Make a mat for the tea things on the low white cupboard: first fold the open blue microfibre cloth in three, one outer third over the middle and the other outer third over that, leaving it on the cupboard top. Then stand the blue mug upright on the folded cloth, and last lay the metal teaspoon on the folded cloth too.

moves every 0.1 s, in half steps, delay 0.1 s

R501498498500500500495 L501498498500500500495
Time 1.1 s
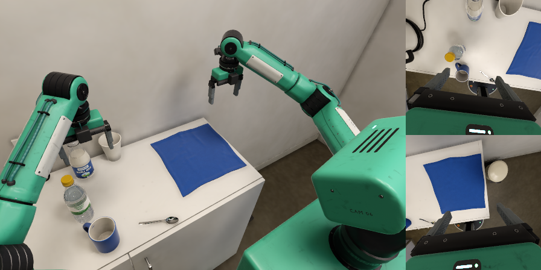C543 R529637449501600500583499555110e611621428 L428636369500600501583500555110e417621284

R505504494502500501500e507498501 L512504502502500501500e502496504
R512514489505500504490e526496501 L529514506505500504487e500490503
R522526480509500505500e548490502 L554524514508500506500e500480494
R530538473512502508488e565486500 L577534520510502506490e501470498
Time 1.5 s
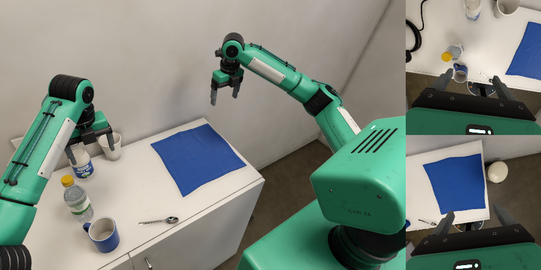C543 R530639448499600503583499555094e614620429 L431639370498600502583500555096e417620284

R536548467512502510500e575498498 L589544525512502508500e504476508
R541556464514502512487e572520495 L593548526514502509489e506498524
R541558461514502512500 L595550530514502509500e509512536
R541560461515502510488 L596552529515502507490
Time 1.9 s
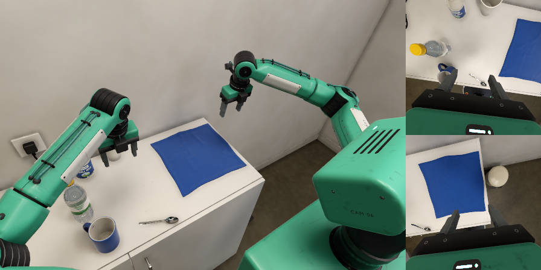C543 R537650441492599513584499554069e629620428 L449648375492599511584501554075e418616285

R541558461517500511500 L595548527515502507500
R541558461517500511488 L593548526514500509490
R541558461515502510500 L593548526514500509500
R538560461515502510493 L595550527515502507490
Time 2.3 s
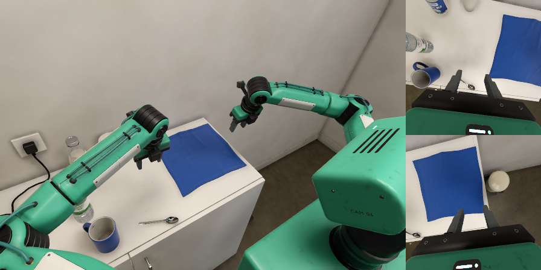C543 R546662433485596525585500553045e643627426 L469659381486597521584501554055e421620294

R534562466514500509500 L592548528515502507500
R527564471512500507497 L593550526514502509492
R521564478508502506500 L584554524514502509500
R516566484505502504500e522522490 L574564521512502508500e538528558
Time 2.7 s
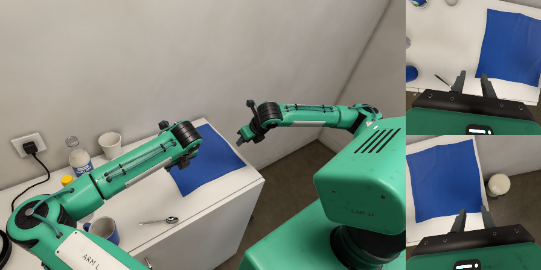C543 R552676427479592534585500553036e654633422 L488669387480593530585501553037e427625308

R509564489503500503500 L554572514509500505500e530534541
R504562493 L536580507506500502500e521542525
R500560494 L517582501e511544509
R498560496 L504582498502502501497
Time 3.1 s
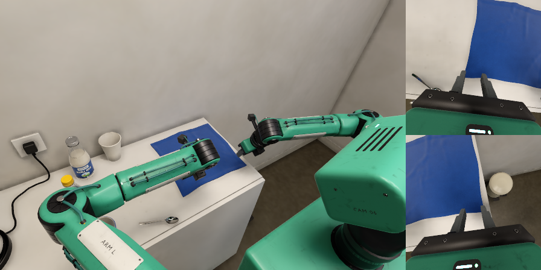C543 R554690426478591536585500552036e657637420 L498685390478591535585500553037e434632318

R500552497 L500570497502502501497
R501542498 L500560497
R501524498 L500538497
R500508497 L500516497
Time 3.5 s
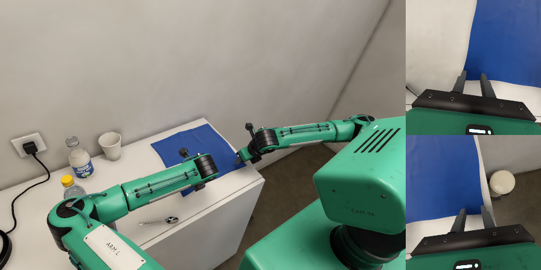C543 R554700426478591536585500553036e657643419 L499700391477590536585501552034e435641318

hold
hold
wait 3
R500496494 L498496496
hold
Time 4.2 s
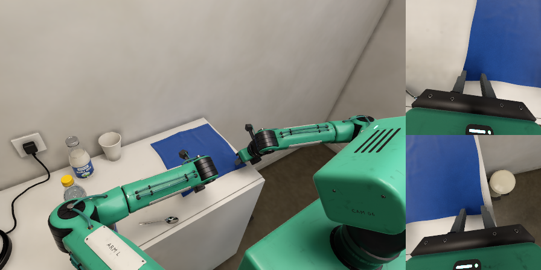C543 R554701426478591536585500553036e657643419 L499701391477590536585500552034e435643317

L498496496
hold
hold
R498500499 L500500497500498500500
R498508499500502500500 L498508499500492500500
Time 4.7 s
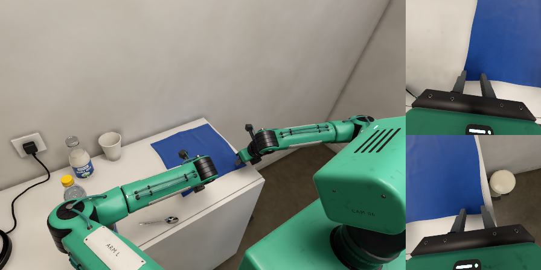C543 R554701425478591536585500553036e657643419 L498700390477590536585500552034e435642317

R497516497500504500500 L499518502500488500500
R496520499500504500500 L497522503500486500500
R496520499501504498500 L497520500500486500500
R497514500 L498514499
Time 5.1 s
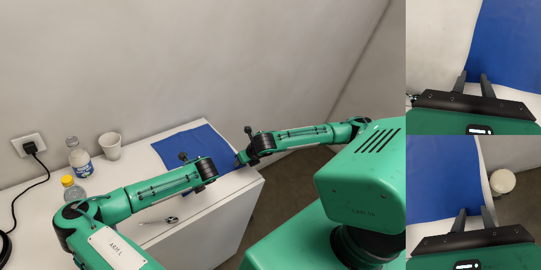C543 R553704426479591536586500550036e656645419 L498704391475591534581501559034e436645318

R498506499 L498508499
R498502499502500501500 L497504500
R498502499 L497502500
R499504502 L497504500
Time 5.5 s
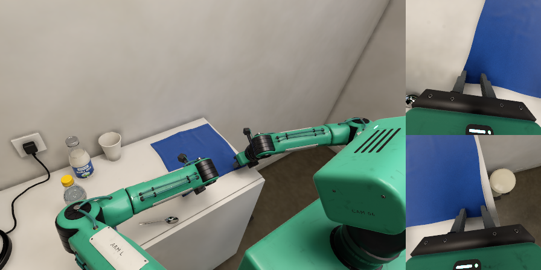C543 R553706426479591537587500550036e655646419 L498706391474591533579500561034e437646319

hold
R498502499
hold
hold
hold
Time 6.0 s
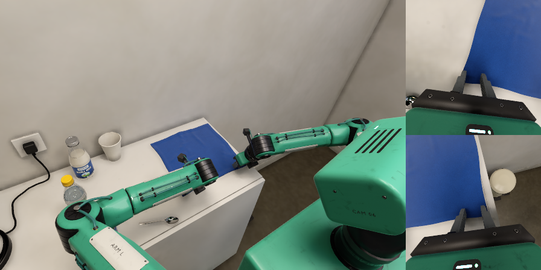C543 R553707426479590537587500550035e655647419 L498706392474590534579500561034e437647319

L498504499
R498500499
R498502499
hold
R498502499
R497504500
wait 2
R500504500500500500490 L498504499500500500493
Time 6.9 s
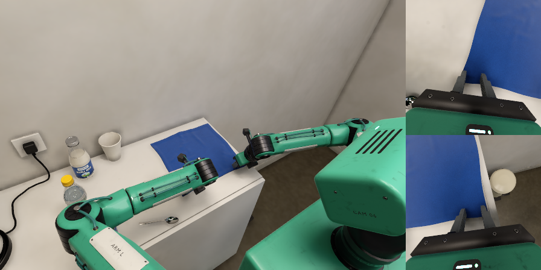C543 R552707426479590537587500550035e655647419 L498706392474590534579500561034e437647319

R498504499
R497504497500500500490 L503504500500500500490
R495504496498500499490 L504504501500500500490
R494504495498500499490 L504504501500500500490
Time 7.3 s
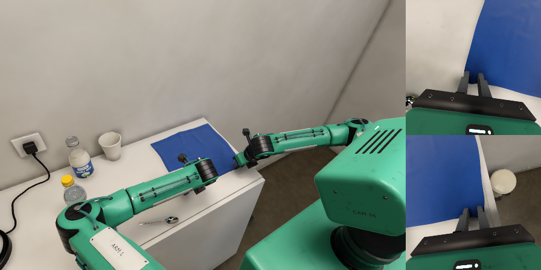C543 R552707426479590537587500550016e655647419 L498706392474590534579500561017e437647319

R494504495 L504504501
R494504495500500500495 L504504501497500500494
R494504495500500500495 L504506501498500499495
R494504495 L504504501
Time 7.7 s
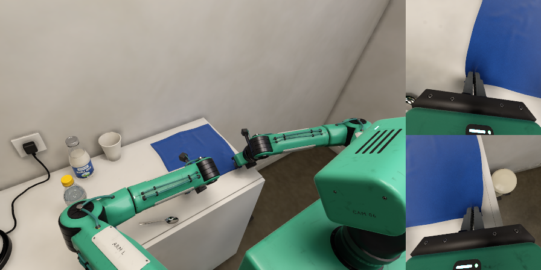C543 R551707426479591537587500550004e653647420 L499706393474591534579500561004e438647320

R494506495 L504504501500500500500
hold
hold
hold
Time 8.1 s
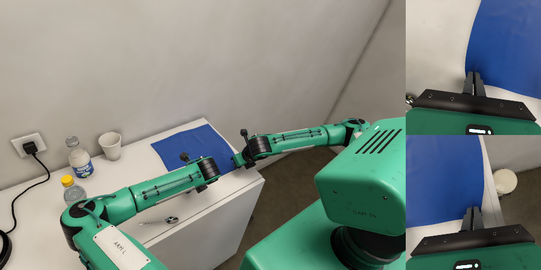C543 R550707425479590537587500550004e652648420 L499706393474590534579500561004e439647321

R496488505494500498500 L496490505497500495500
R492470512487500494500 L492472512491500489500
R486450522481500489500 L485450521484500484500
R482438527475500487500 L482438524478500479500
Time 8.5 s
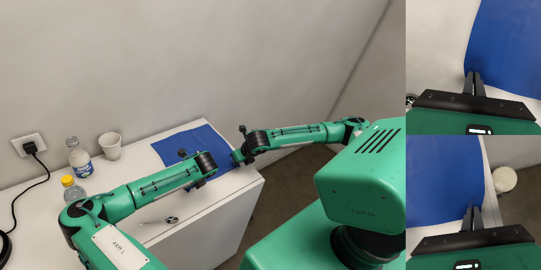C543 R549704427482593531587500550004e651646420 L498703395478593529579499561004e438646320

R479444532472500484500 L479444532475500477500
R476460535469500481500 L477462533471500478500
R473470538469500481500 L475472536470500480500
R472474539470500480500 L475476536470500480500e529484537
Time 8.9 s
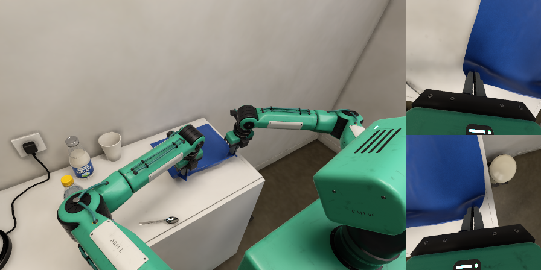C543 R544694434493599510587501550004e643641424 L494693402493599511579499561004e439641323

R476478535473500482500 L479480532473500482500e530486536
R480482527478500486500 L484482526478500486500e531490534
R490488515488500493500 L491488514486500491500e522494524
R496494502495500496500 Le511498512
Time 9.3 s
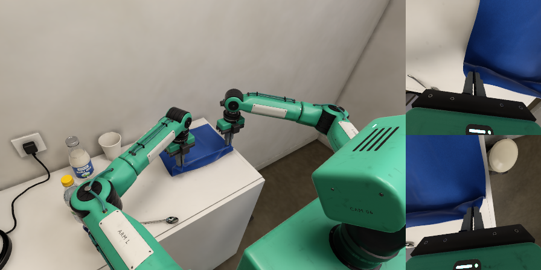C543 R540690442505600492587500550004e630639427 L490689409505600492579501561004e444638329

hold
hold
hold
hold
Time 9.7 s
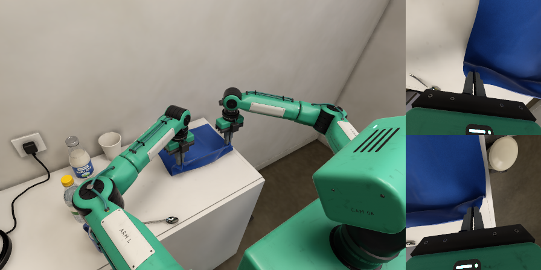C543 R540690442505599491587500550004e628639427 L490689409505599491579501561004e445638330

L500500497
L500500497
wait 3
R494504510490500494500 L494504508491500495500
R485510524480500486500 L486510520481500489500
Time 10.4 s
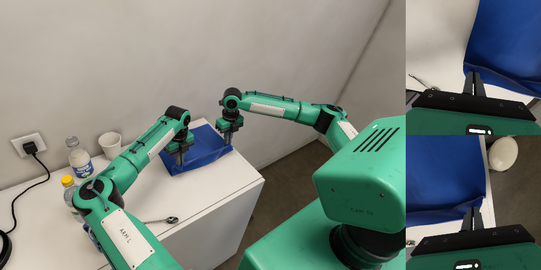C543 R540690442506599491587500550004e628639427 L489689410505599491579501561004e445638330

R477516533473500482500 L479516532473500482500
R476518535471500481500 L476518535471500481500
R477522533471500481500 L477524533476500482500
R477528530473500482500 L480528530480500483500
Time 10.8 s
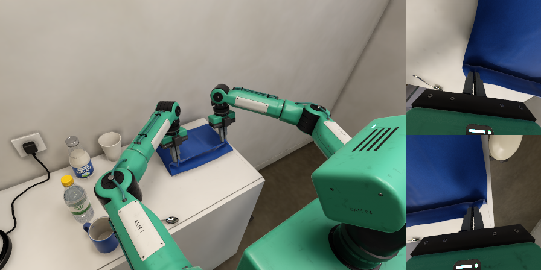C543 R535694449518594471587499550004e613640427 L485693417517594472579504561004e455639339

R481532526476500485500 L481532526485500487500
R485530521480500486500 L486530520491500489500
R492518512489500491500 L492518509497500495500
hold
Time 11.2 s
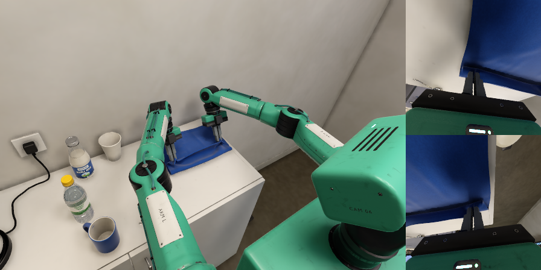C543 R532700455527585455587498550004e592642424 L482700423527589463579502561004e474640349

hold
hold
hold
hold
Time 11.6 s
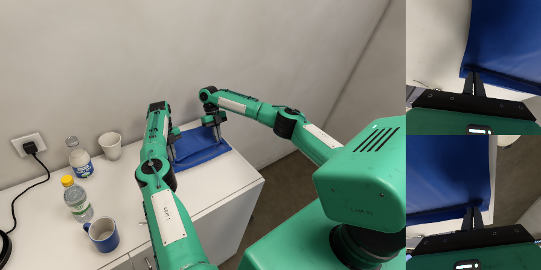C543 R532700455528585455587498550004e589643423 L481700423526589463579502561004e477640351

L502498491
L502496488
L502496488
hold
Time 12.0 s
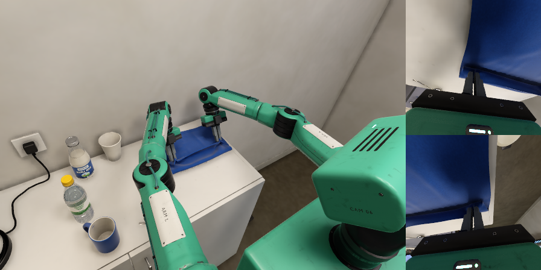C543 R532701455528585455587498550004e589643423 L481700423526589463579502561004e476640350

R501498496
R501498496
R498498499502500501500 L500498497500500503500
R495498503 L496498502500500506500
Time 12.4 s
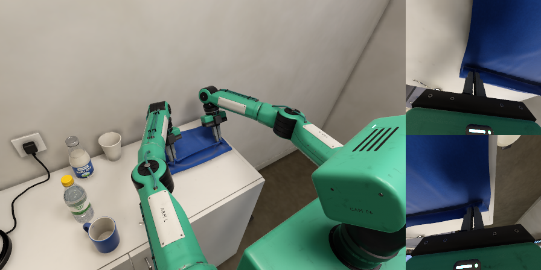C543 R532701455528585455587498550004e589643423 L481700423526589463579502561004e475641350

R494496508503500503500 L493496505504502508500
R494498510505500504500 L492498506505502507500
R492498509506500502514 L492498504506500505514
R493498505 L497496500505500504500
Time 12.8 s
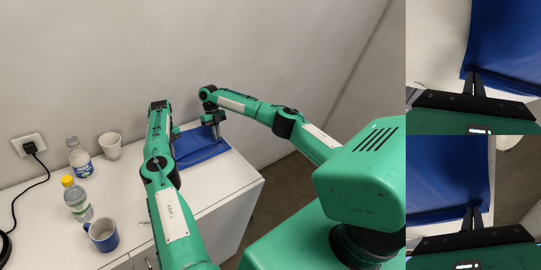C543 R530701458526586457587499550004e588642422 L480700425522591464580504560004e480639352

R496496499503500503520 L495494496503500503518
R498494499 L500494497
R500492503505500504505 L500492497503500503505
R496488505509500505500 L498490499506500502500
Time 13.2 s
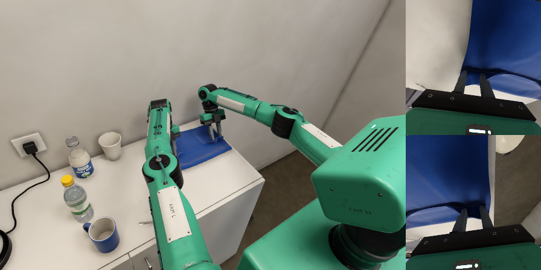C543 R529700459525587459587499550035e587642422 L479700427520592466580505560035e482638353

R491486508512500505500e499482502 L489486504510500506500
R487482515513500506500e492480501 L486482514516500509500
R483478523515500510500 L481476523522500514500
R480474533520500514500 L477474530527500518500
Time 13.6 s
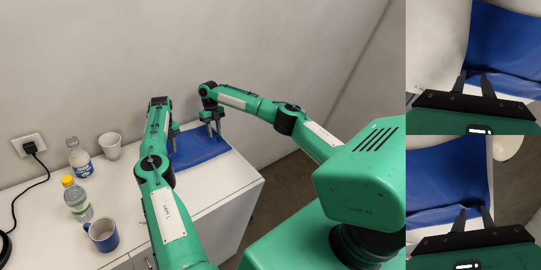C543 R527698462521592466587498550035e589638423 L477697430516595474579503561035e477637351

R476476537524500515500 L474476533530502517500
R475482542526500516500 L473484535528506516500
R476490547526498516500 L469492537528510516500e487484494
R479498550524498515500 L468498538527514518500e494490498
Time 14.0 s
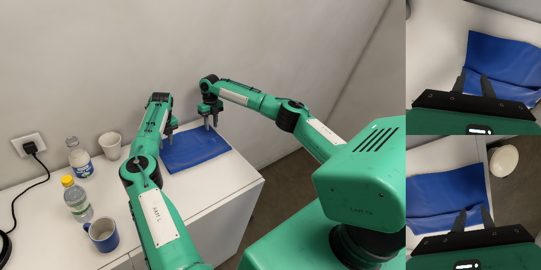C543 R522694471511598482587500550035e590635424 L471693438503600494581501559035e469634348

R479506550524498515500 L465500538527516518500
R477510552524498515500 L465504538527516515500
R477516549522500514500 L464512540525514513500
R478526542516500509500 L466524540522512511500
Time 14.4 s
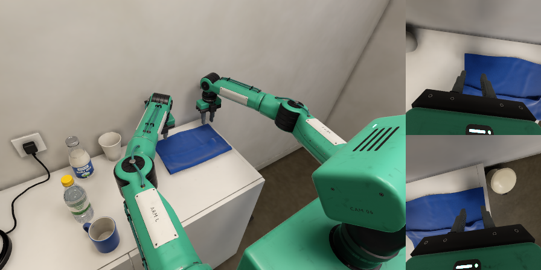C543 R518696483501600498586500551035e590635424 L464694447492599513587501550035e466633346

R481534531510500506500 L472532536516510509500
R486532520 L480536527510506503500
R494522510 L488528514
L497512500
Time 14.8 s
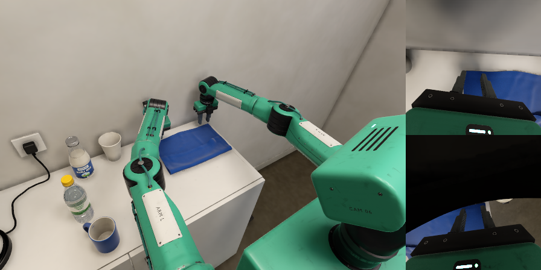C543 R514702490497600504586500551035e582637421 L459701455489597523590500545035e470637348

hold
L501498493
R502498494
hold
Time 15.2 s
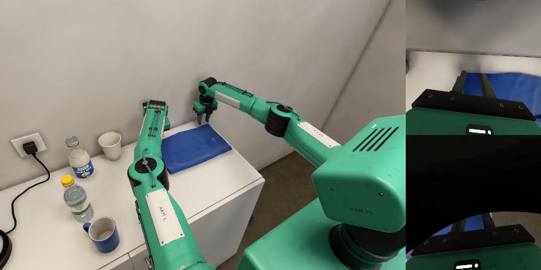C543 R514703490497600504586500551035e580638420 L458702455489597523589500545035e473638349

hold
hold
R501496493
R502496491 L501496493
R504496493
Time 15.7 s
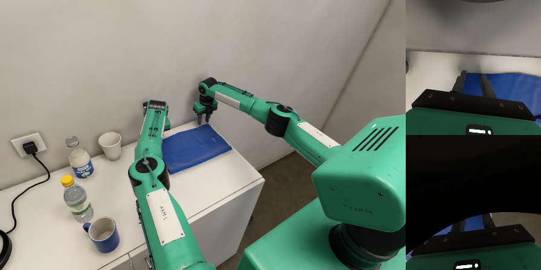C543 R514703490497600504586500551035e580638420 L458702455489597523589500545035e473638349

L501496493
hold
R501496493
hold
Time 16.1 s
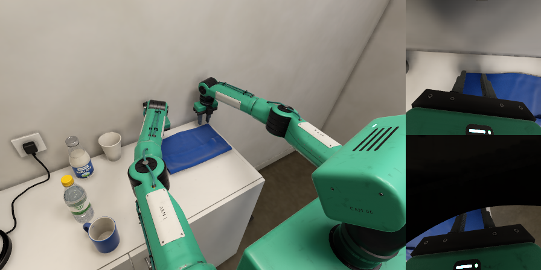C543 R514703490497600504586500551035e581638420 L458702455489597523589500545035e473638349

R504504493500498500500 L504502493500496500500
R504512493500496500500 L505510494500492500500
R505516491500496500500 L505516494500490500500
R504516493500496500500 L505516494502490501500
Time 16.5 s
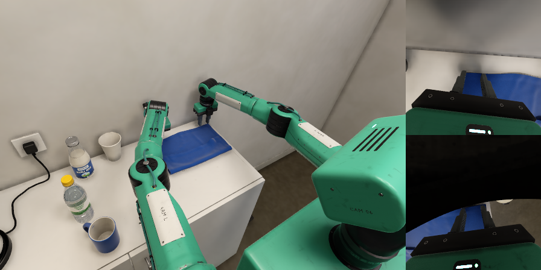C543 R514705489497600504585500552035e582639421 L459703455488597523588500547035e474638350

R504512493 L505512494
R502508494 L502506494500498500500
R502504494 L502504494
R502504494 L501504493
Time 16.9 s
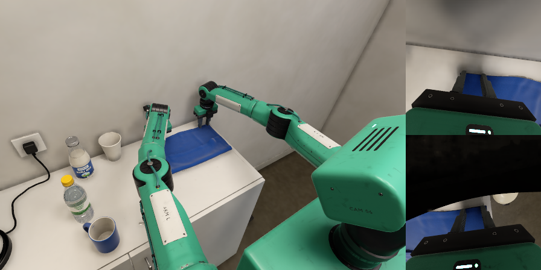C543 R515708489497600504584500554035e582641420 L459706456487597522586500551035e476640350

R501506496 L500504494
hold
hold
hold
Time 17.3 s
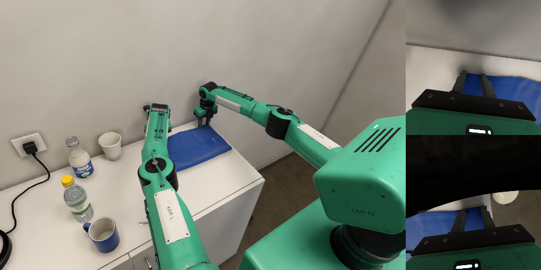C543 R515708489497600504584500554035e581641420 L459706456487597522586500551035e479640351

R501506496500498500490 L501504493500500500490
R500504494 L502504494
R498504493500500500490 L504504495500500500490
R496506492500500500490 L505504497
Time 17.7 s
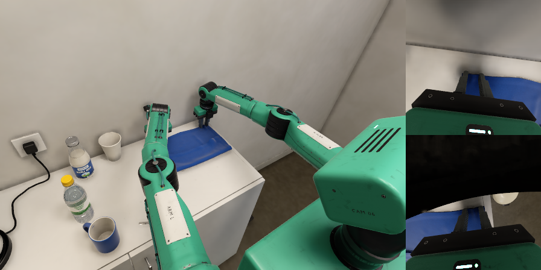C543 R514708489497600504584500554025e581641420 L459707456487597522586500551026e479640352

R496504492500500500493 L505504497500500500491
R496504492 L508504496
R498506493500502500495 L507504495500500500495
R496506492 L508504496
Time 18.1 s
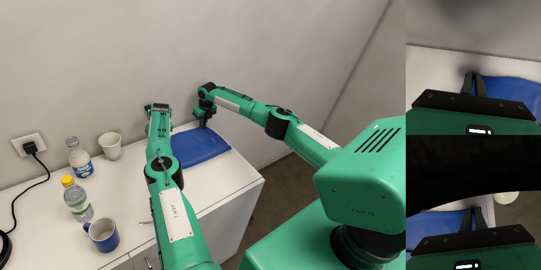C543 R513708488497600504584500554008e580641420 L460707457487597522586500551008e483640353

R496504492500500500500 L508504496
R496504492
R498506493
hold
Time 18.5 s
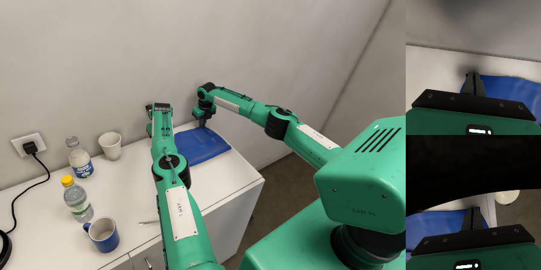C543 R513708487497600504584500554003e580641419 L461707457487597522586500551004e488639354

hold
R502492491503500503500 L505490491504500501500
R506476487509498505500 L507478485509502505500
R513458482514498509500 L505464475512504508500
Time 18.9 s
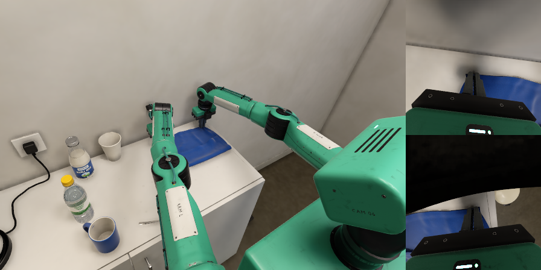C543 R512708487497600505584500554003e582641420 L462706458486596523586500551004e483640353

R516438472518496513500 L513446472516504509500
R524430465523496517500 L519434469522504511500
R529440456527496520500 L525440458527504515500
R531456451529498522500 L528452451528504516500e423476443
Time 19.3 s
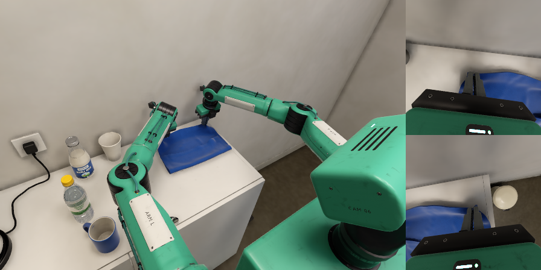C543 R515697483488598519583499556003e603639427 L464697453480592534587501549003e459636342

R532468446530500523500e605498502 L531464445531502516500e435480447
R532476443530500523500e595502496 L532472443531500516500
R532484443532500521500e586508491 L535482440530500517500
R532496446532500521500e574520487 L535494443528500516500
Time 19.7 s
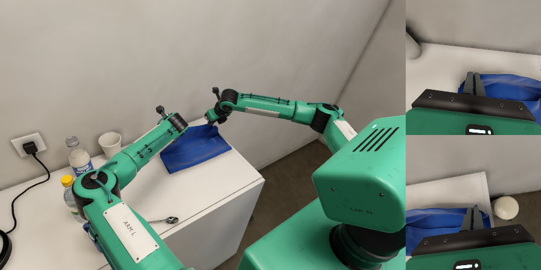C543 R522690472473588540582500557003e627638427 L470689442470579554588500548003e444632330

R530506452532500521500e568524484 L534510445528500516500
R530518452530500523500 L532522446528500516500
R527530452530500523500 L528532451527500515500
R525536455529500519500 L525534458522502511500
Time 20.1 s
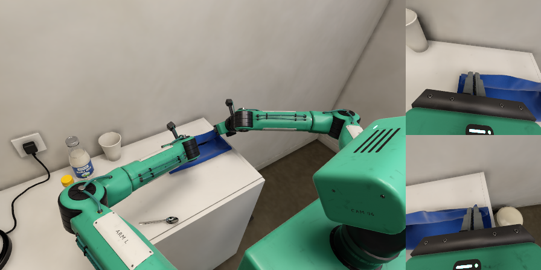C543 R528691462461571558582500557003e642643424 L478690431462563568587500548003e439636324

R521536463524500515500 L518534466516500509500
R515528473517500511500 L512526476510500506500
R507516485 L506514487
L501502496
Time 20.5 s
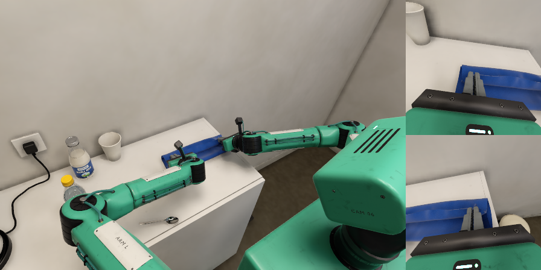C543 R533698454453556568582500557003e650652420 L482697424459551575588500548003e439644321

hold
R500498497 L500498497502500501500
hold
hold
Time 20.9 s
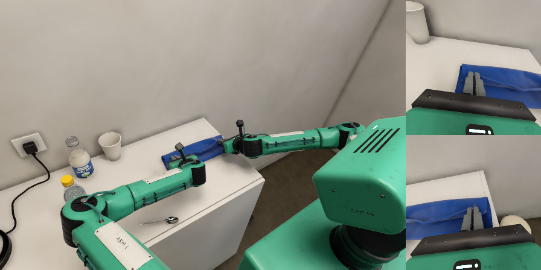C543 R533699454453555569582500557003e650652419 L482697424458550576588500548003e439645321

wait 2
R498498499 L498500499
R499500502 L497500500
L499500502
hold
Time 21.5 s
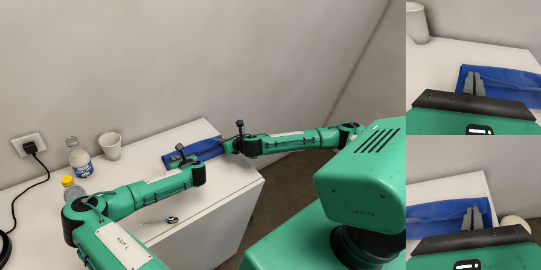C543 R533699454453555569582500557003e650652419 L482698424458550576588500548003e439645321

hold
hold
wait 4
R501498493 L501498493e502492504
R505498488 L505498488e498496499
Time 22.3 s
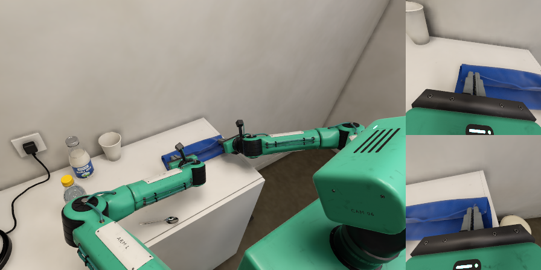C543 R533699454453555569582500557003e650652419 L482698424458550576588500548003e439645322

R506498487 L506498487e498498499
R506498487502500501515 L506500487500500500515e500502500
R505498491 L503498490e500502500
R504498493500500500524 L504498493500500500520
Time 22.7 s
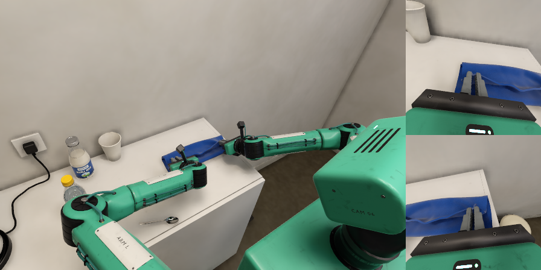C543 R534699452452554569582500557016e651652419 L483698422458550576588500548018e439644321

R501496493 L502496494
R502494491500498500505 L504494493498500499505
R505490488497500497500 L503490490497500497500
R507484485494500495500 L507486485493500496503
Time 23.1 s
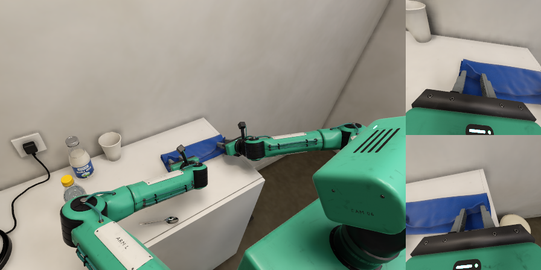C543 R535699451452555569582500557034e652652418 L484697421458550576588500548035e438644321

R513476485488500490500 L507478477485498493500
R521470484482500487504 L506468468478494486504
R530460480476502485500e509454508 L508460460473492482500
R535454477471502481500e506450508 L507456454469492481506
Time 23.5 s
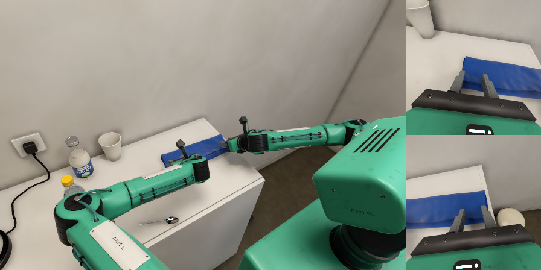C543 R538694448457565563582500557038e654648419 L485693416461562568586500550042e437641320

R539450478471502478500e508452506 L501454449467490480500
R545452483470502477506e513456503 L489458441467488477509
R552454491468500479500e517458499 L470466430467486477500
R559456495468500479504e522462495 L449474418468486479511
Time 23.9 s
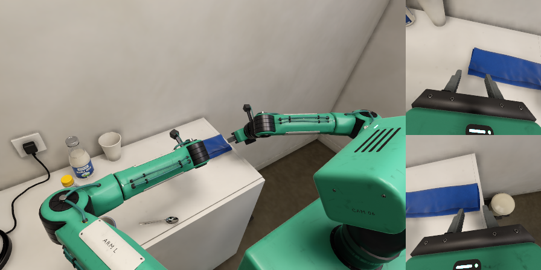C543 R547685445468582548583500556044e657638420 L484684405467581549583500556057e434633318

R565456500468500479500e524466494 L436480409471486478500
R570458504468500479504e522470492 L430484407474484478511e453486416
R571456505470500480500e519472493 L427484407474484478500e457484411
R573456507470500480505 L427484407472484477510
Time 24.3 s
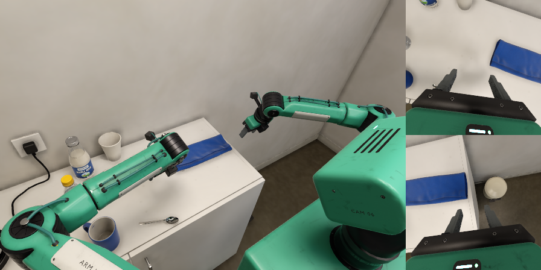C543 R561676445481594528583500556052e662631418 L471680388476593529576500564078e425629303

R573456507470500477500 L427484404474484475500
R570458507471500478500 L428484405475484477509
R559464505476500482500 L430486407478486479500
R546472505480500486500 L431490408481488482506
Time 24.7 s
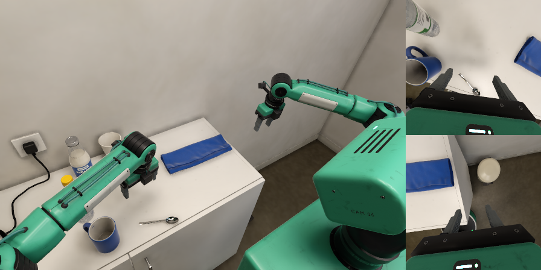C543 R575668447495600507583500556057e666626417 L457677369490599510569500572097e417627284

R526484501489500491500 L436496412486490486500e487492410
R508494499495502496503 L439502414491494489504
L442506417
L445510422498498499500
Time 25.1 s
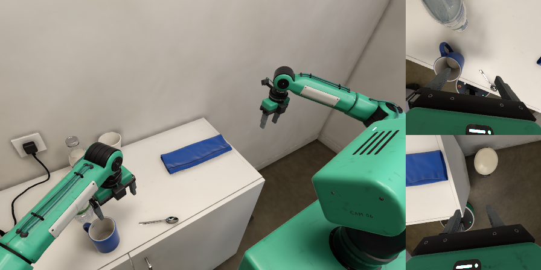C543 R580665447500600499583500555060e666625416 L443676351500600501565499576107e414626264

L455510436
L468508452
L484502473
hold
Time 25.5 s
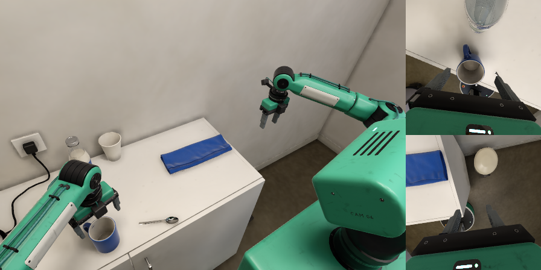C543 R580665447500600500583500555060e666625417 L435679339500600501564499576107e415627248

L501498498
hold
R503498497
hold
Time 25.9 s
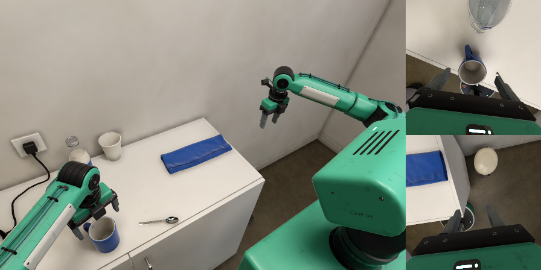C543 R580665447500600500583500555060e666625417 L434679339500600500564500576107e415627247

hold
L503498500
hold
hold
hold
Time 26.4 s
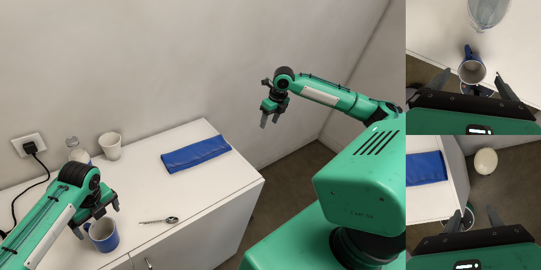C543 R580665447500600500583500555060e666625417 L435679339500600500565500576107e415627247

L503518497
L503538497
L504558495
L504568495e502518507
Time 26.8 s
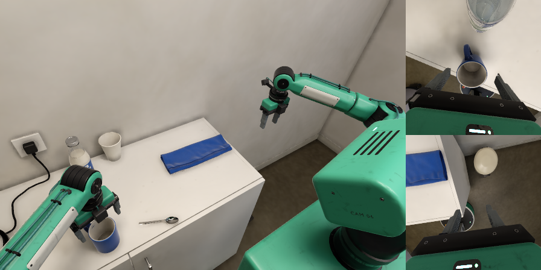C543 R580665447500600500583500555060e666625417 L435684339500600500564500576107e415628247

L505564497e500514506
L505550497500500500500
L503528497
L501508498
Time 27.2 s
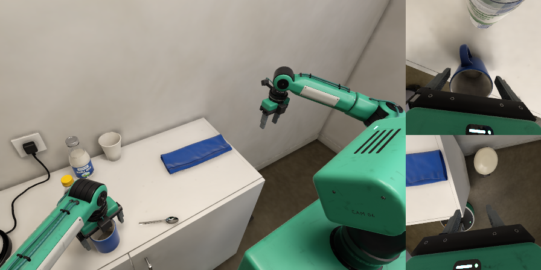C543 R580665447500600500583500555060e667625416 L436696338500600500565500576107e415631247

hold
L503498497500500500480
hold
L501498498
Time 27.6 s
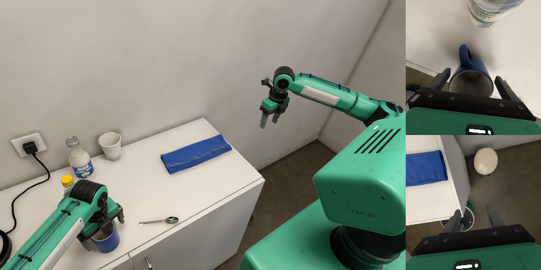C543 R580665447500600500583500555060e666625416 L436697338500600500565500576097e415632247

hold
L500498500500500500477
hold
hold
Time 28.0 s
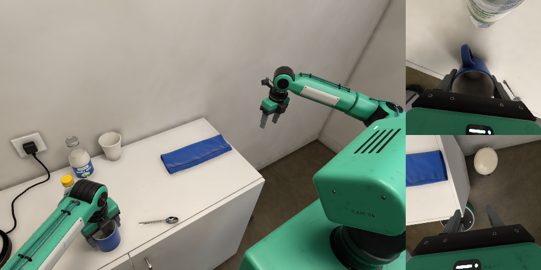C543 R580665447500600500583500555060e666625416 L436696338500600500565500576078e415632248

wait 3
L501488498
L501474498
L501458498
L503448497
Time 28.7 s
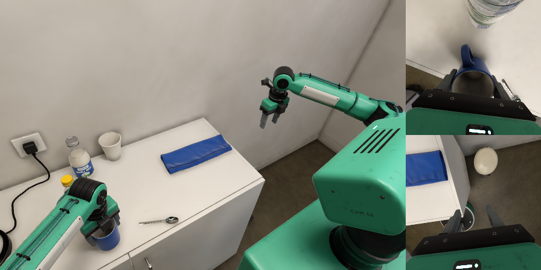C543 R580665447500600500583500555060e666625416 L436694338500600500565500576079e415631247

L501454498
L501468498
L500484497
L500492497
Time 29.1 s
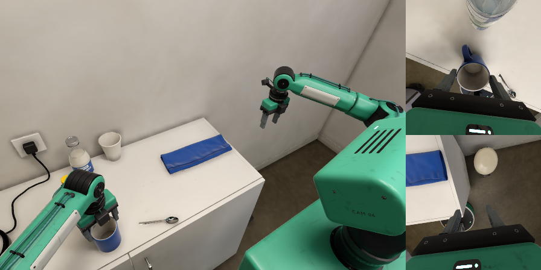C543 R580665447500600500583500555060e666625416 L436686338500600500565500576079e415629247

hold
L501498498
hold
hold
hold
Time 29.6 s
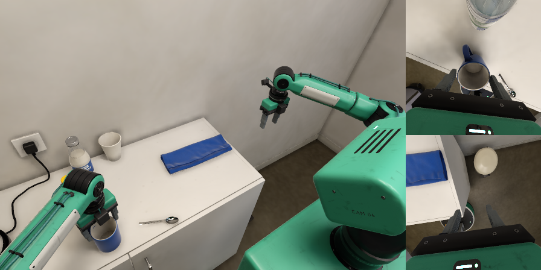C543 R580665447500600500583500555060e666625416 L436685338500600500565500576078e415629247

L504498501502500501520
L507498501502500501526
L506500500
L501506498
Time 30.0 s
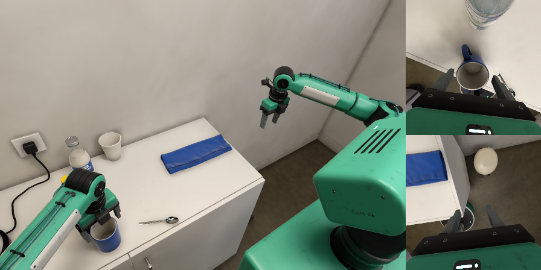C543 R580665447500600500583500555060e666625416 L436685338499600500565500576103e415629247

L501520498
L501534498
L501544498
L501548498500500500482
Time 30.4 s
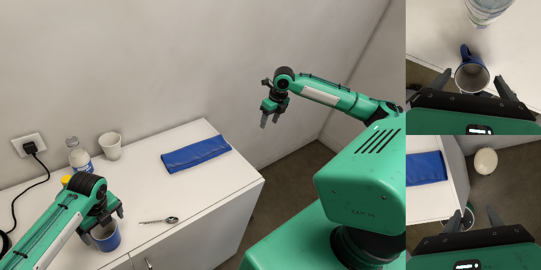C543 R580665447500600500583500555060e666625416 L437689339499600500565500576104e415630248

L500532497
L503516497
hold
hold
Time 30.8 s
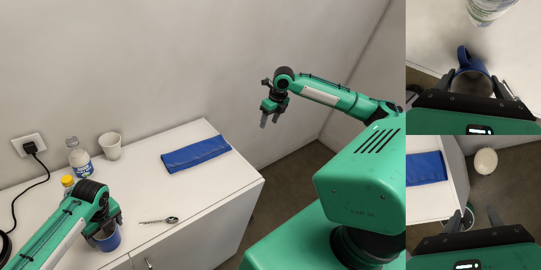C543 R580665447500600500583500555060e666625416 L437696338500600500564500576086e415633248

L501498498500500500478
hold
hold
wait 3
L501488498e499492504
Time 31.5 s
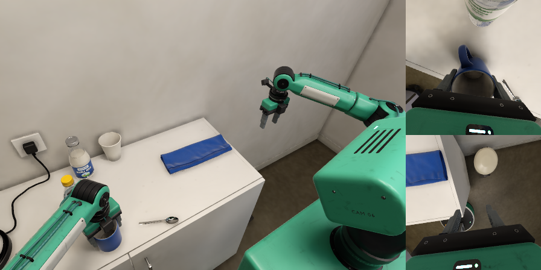C543 R580665447500600500583500555060e666625416 L437697338500600500564500576078e415633248

L501474498e499488504
L500458500e497482500
L501448498
L501452498
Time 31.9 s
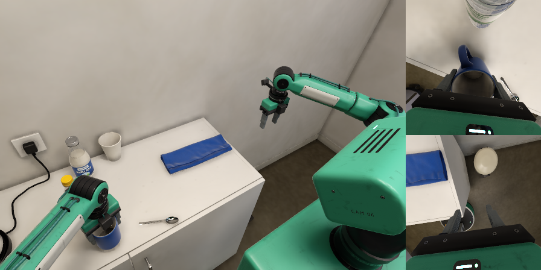C543 R580665447500600500583500555060e667625416 L437691338500600500565500576078e415631248

L501462498
L500482497
hold
L501496498
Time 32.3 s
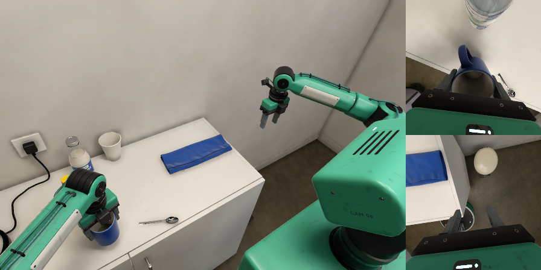C543 R580665447500600500583500555060e666625417 L437685338500600500565500576078e415628247

hold
L503496503
L513496516500502500500
L527494533500506500500
L546494557500510500500
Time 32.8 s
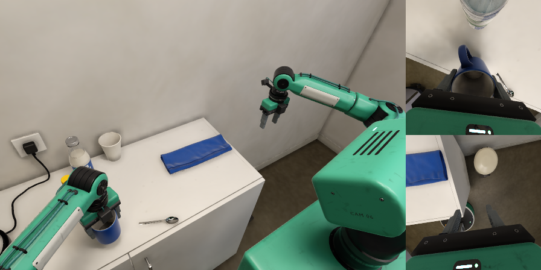C543 R580665447500600500583500555060e666625417 L438685341500600500565500576078e415629249

L559494576500512500500
L566492587500512500500
R501498498 L569492589502512501500e511504614
L569492589502512501500e516500611
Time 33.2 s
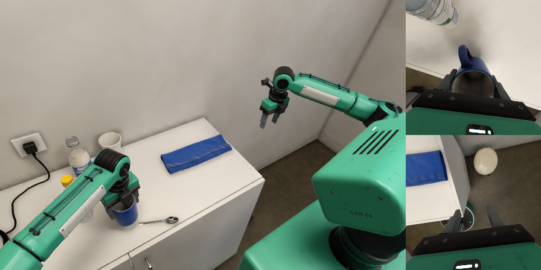C543 R580665447500600500583500555060e666625417 L450684357500600499571501570078e415630268

L570492591503514500500e525502616
L569492589501514498500e529500608
L567492588500514500500
L567492588500514500500
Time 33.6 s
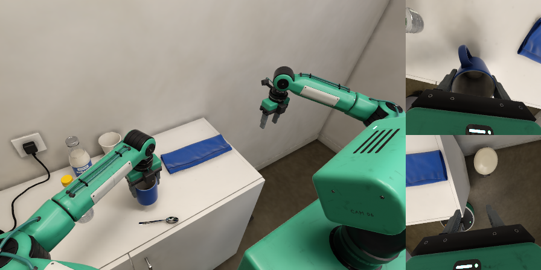C543 R580665447500600500583500555060e667625416 L464684376500600500578500563078e420630291

L567492588502512501500
L569492589503512500500
L567490588503514500500e561494596
L567492588503514500500e566492592
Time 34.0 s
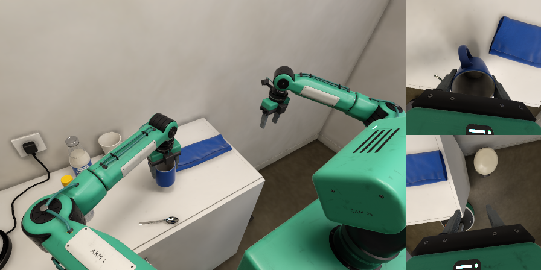C543 R580665447500600500583500555060e667625416 L479683395500600500583500555078e430631312

L567490588502514501500e574496592
L566492587500512500500e578498584
L566492587501512498500e583496581
L566492590503512500500e590492576
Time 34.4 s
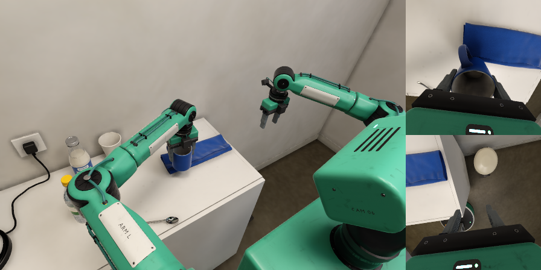C543 R580665447500600500583500555060e667625416 L493682414500600499588501547078e444629331

L566492587503514500500e600492577
L567492588502514501500
L564494585502512501500
L559504579503510500500
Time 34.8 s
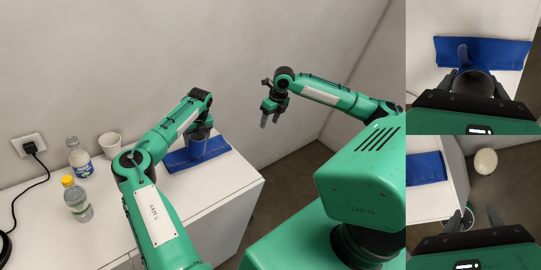C543 R580665447500600500583500555060e667625416 L507681433500600499592501538078e465628346

L550520568503508500500
L535532548
L521534528
L507522511
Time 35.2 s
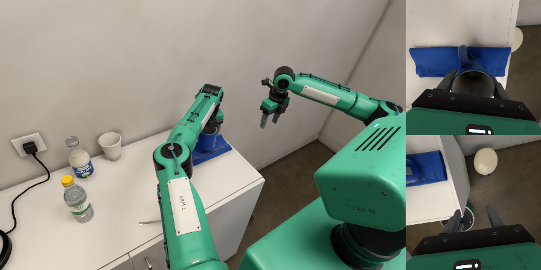C543 R580665447500600500583500555060e666625417 L517686446500600499594500534078e488629356

L499506502
hold
hold
hold
hold
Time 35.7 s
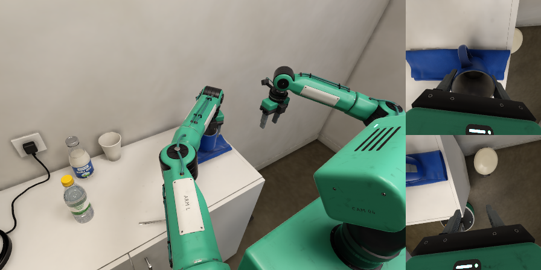C543 R580665447500600500583500555060e666625417 L517688447500600500594500534078e492631357

hold
L498496493
hold
hold
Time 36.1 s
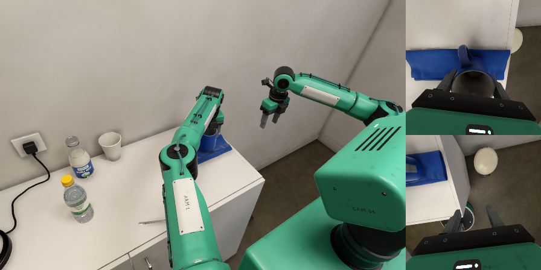C543 R580665447500600500583500555060e666625417 L517688447500600500594500534078e492631357

hold
L498508499
L496520502
L494524500
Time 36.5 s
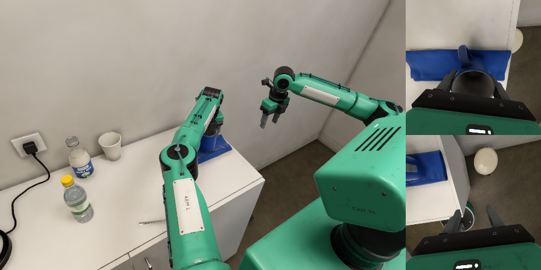C543 R580665447500600500583500555060e666625417 L517690447500600500594500534078e492631357

L497518497
L498508496
hold
hold
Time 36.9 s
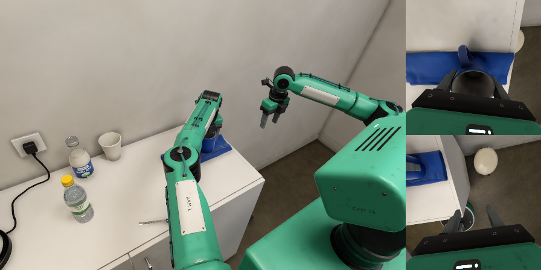C543 R580665447500600500583500555060e666625417 L517693448500600500594500534078e494633357

hold
L500502494500500500523
hold
hold
hold
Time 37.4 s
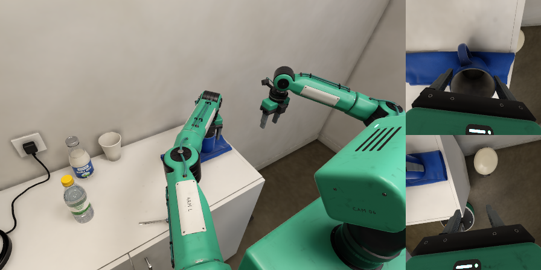C543 R580665447500600500583500555060e666625417 L517694448500600500594500534101e494634357

L498492496500500500503
L498474496
L501450496
L500422494e500456503
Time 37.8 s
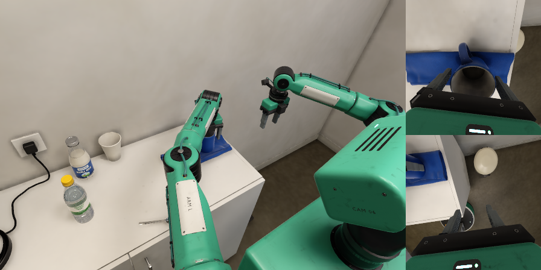C543 R580665447500600500583500555060e666625417 L516692448500600500594500534104e494633357

L495410488500496500495
L481426463502484501500
L469454435500472500494
L457482417500464500500
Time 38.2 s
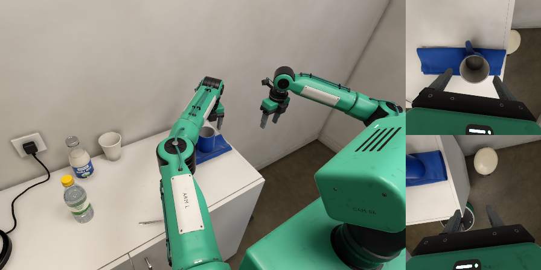C543 R580665447500600500583500555060e666625417 L516677445499600500592501538099e487624356

L457494411498460499494e395504454
L460500411498458499500e402506446
L459500413498460499495e413510448
L459502413500460500500e419508444
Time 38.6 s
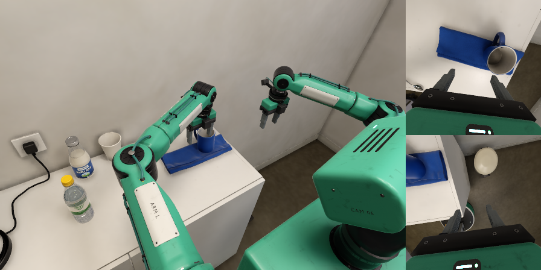C543 R580665447500600500583500555060e666625417 L507674428499600500579500562087e463624345

L457502411500458500494
L459502413498460499500
L459500413498460499494
L459502413498460499500
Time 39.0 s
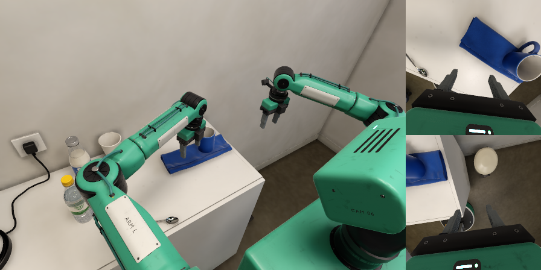C543 R580665447500600500583500555060e666625417 L498675411499600501558500582076e447626333

L459502413498460499494
L457502411498458499500
L456500413499458502495e447502426
L457500414499460502500e454498430
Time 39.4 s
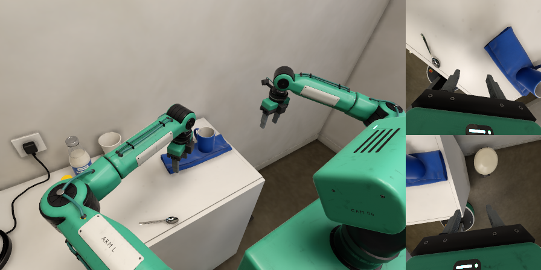C543 R580665447500600500583500555060e666625416 L490675394500600501532499595064e434628318

L459502413498460499493e455502423
L457508411498460499500
L455516410500462500495
L460538417500470500500
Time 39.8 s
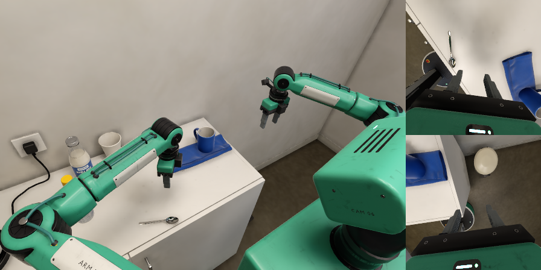C543 R580665447500600500583500555060e667625416 L481676376500600501504499600052e424628302

L467558428498478499497
L475574442497488500500
L482578456
L487568468
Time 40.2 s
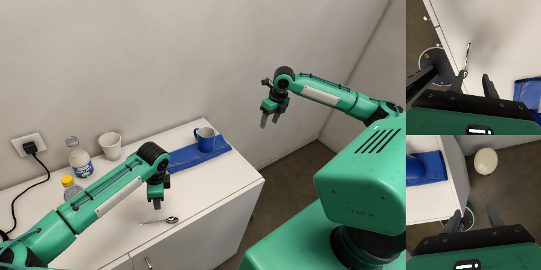C543 R580665447500600500583500555060e667625416 L473687361500600500487500599044e418634286

L489550475e497516476
L494526485
hold
hold
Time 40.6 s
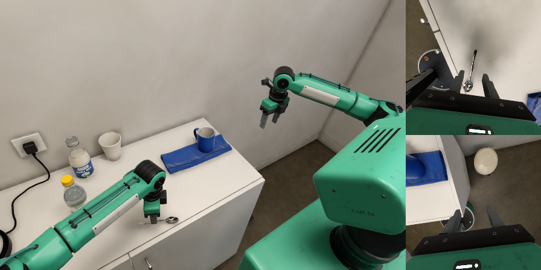C543 R580665447500600500583500555060e666625417 L471698356500600500487500599044e418638281

hold
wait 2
L500498500
hold
hold
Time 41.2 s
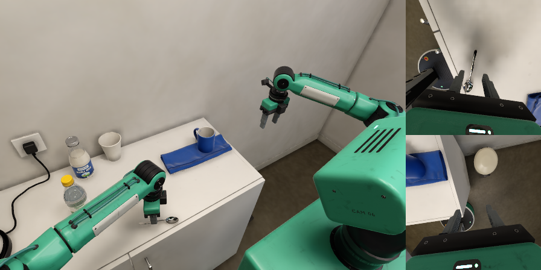C543 R580665447500600500583500555060e666625416 L471698357500600500487500599044e418638281

L501500498
hold
L501502498
L505516497500498500500
L508532496
L507542495500498500500
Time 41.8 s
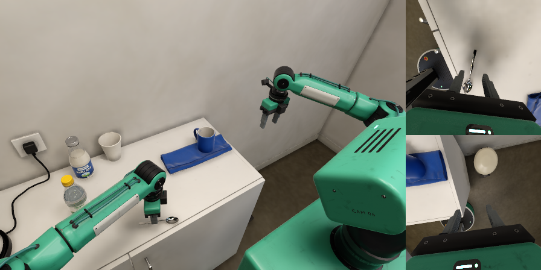C543 R580665447500600500583500555060e666625416 L472699357500600500486500599044e418639281

L504540495502498501480
L503526497
L503510497
hold
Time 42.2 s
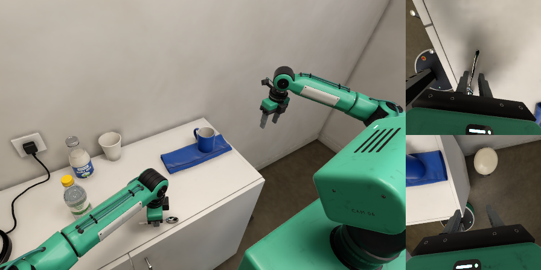C543 R580665447500600500583500555060e666625416 L473707356499600500485500599024e419643281

L500500497
L498500499501500498476
hold
hold
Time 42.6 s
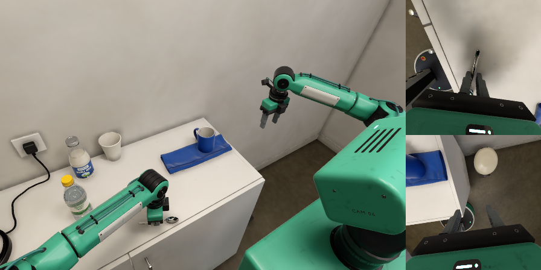C543 R580665447500600500583500555060e666625416 L473708357500600500485500599006e419643281

hold
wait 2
L501486498
L501474498
L500460497
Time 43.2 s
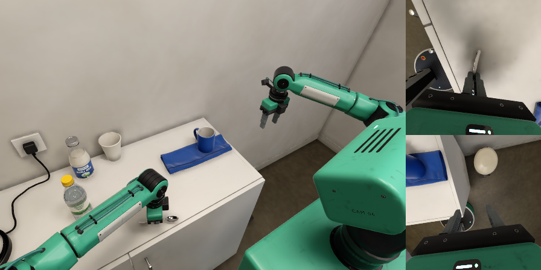C543 R580665447500600500583500555060e666625416 L473706357500600501485499599005e419643281

L500454497
L500456497e498474506
L500466497e499478507
L500480497
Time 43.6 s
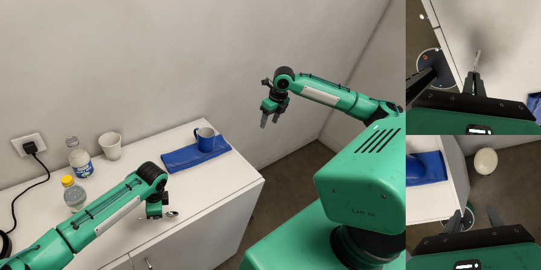C543 R580665447500600500583500555060e666625416 L473698356500600501485499599005e418639281

hold
hold
hold
L504498519500498500500
L509496542500494500500
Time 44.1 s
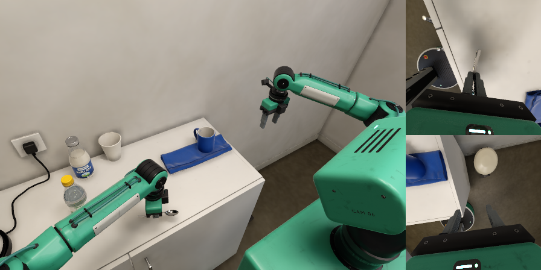C543 R580665447500600500583500555060e666625416 L473696356500600500485500599005e418637281

L513494571500488500500
L516492589500486500500
L520492603500484500500
L520492606502484501500
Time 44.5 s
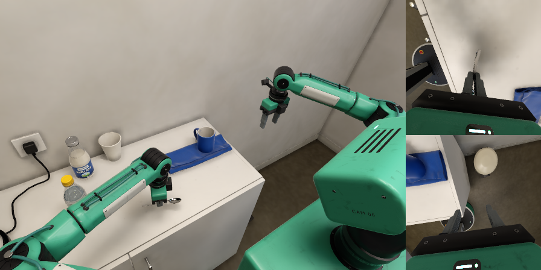C543 R580665447500600500583500555060e666625417 L475695370500600500478500597005e421638294

L520490606502482501500
L520490606502482501500e552494591
L520490606502482501500e557488590
L519490608503484500500
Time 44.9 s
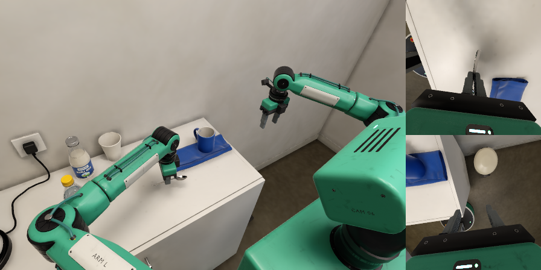C543 R580665447500600500583500555060e666625416 L479694393500600499466501594005e431638313

L519490608503484500500
L518494606503484500500
L517502601502484501500
L516514589503486503500
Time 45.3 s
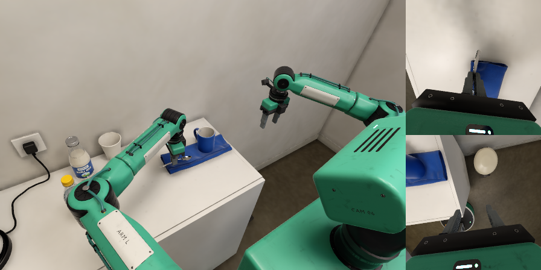C543 R580665447500600500583500555060e667625416 L484692416500600499455501589005e445637330

L513534566
L506552539
L500552518
L498538506e518514510
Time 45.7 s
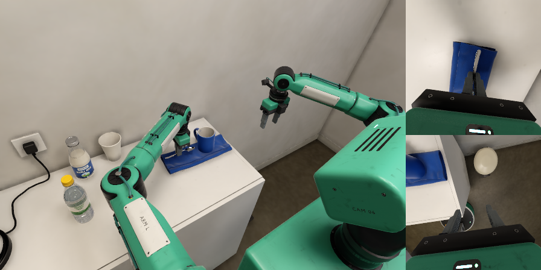C543 R580665447500600500583500555060e666625416 L487699430500600499449500586005e459640341

L498518499
hold
hold
hold
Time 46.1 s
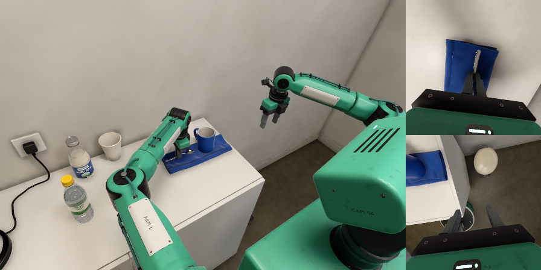C543 R580665447500600500583500555060e666625416 L487704432499600500449499586005e460641342

hold
hold
L500500494
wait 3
L498496496500498500521
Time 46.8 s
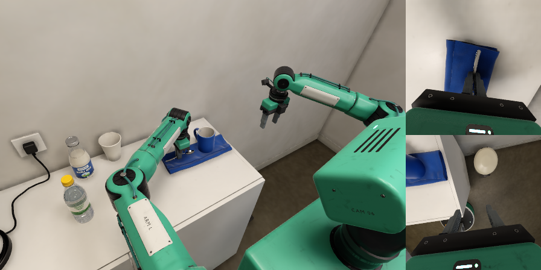C543 R580665447500600500583500555060e666625416 L487704431499600500449499586005e460641342

L498488496500498500526
L500468497
L500446497500502500508
L501424493
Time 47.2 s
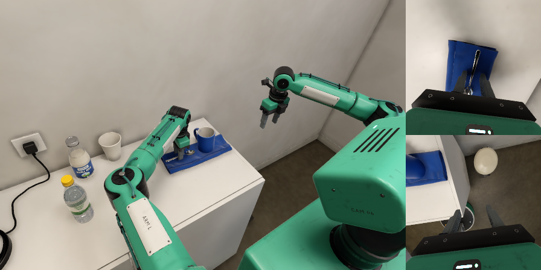C543 R580665447500600500583500555060e666625417 L486701431499600500449500586039e460640341

L501414483500506500509
L507416461500512500500e469458481
L509422440500520497509
L510430422498524499500
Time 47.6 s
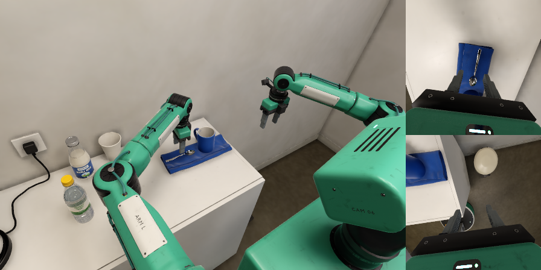C543 R580665447500600500583500555060e666625416 L487684426499600500454499589057e455633339

L514434415498528499509
L516438416500528500500
L515444421498526499504
L509454434498522499500e470478470
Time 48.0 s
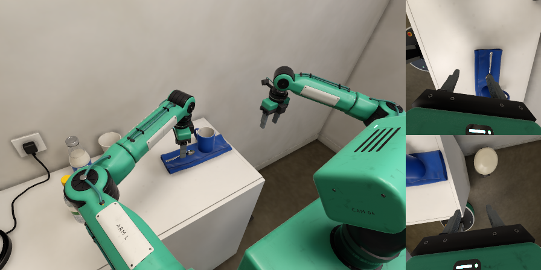C543 R580665447500600500583500555060e667625416 L490671410499600501472499596070e444627330

L506468453498516499500
L503484474
L502494488
hold
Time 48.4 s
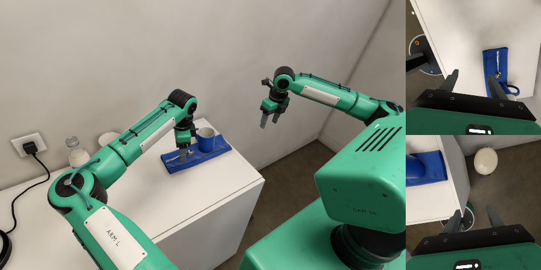C543 R580665447500600500583500555060e667624416 L491665402500600500481500598070e439624325

hold
hold
hold
hold
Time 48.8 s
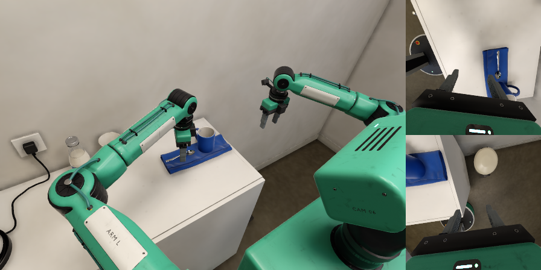C543 R580665447500600500583500555060e667624416 L491665402500600500481500598070e439624325

hold
hold
hold
hold
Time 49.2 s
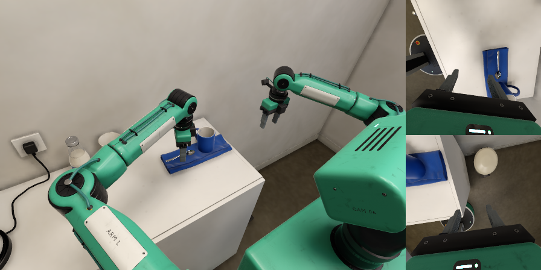C543 R580665447500600500583500555060e667624416 L491665402500600500481500598070e439624325

done
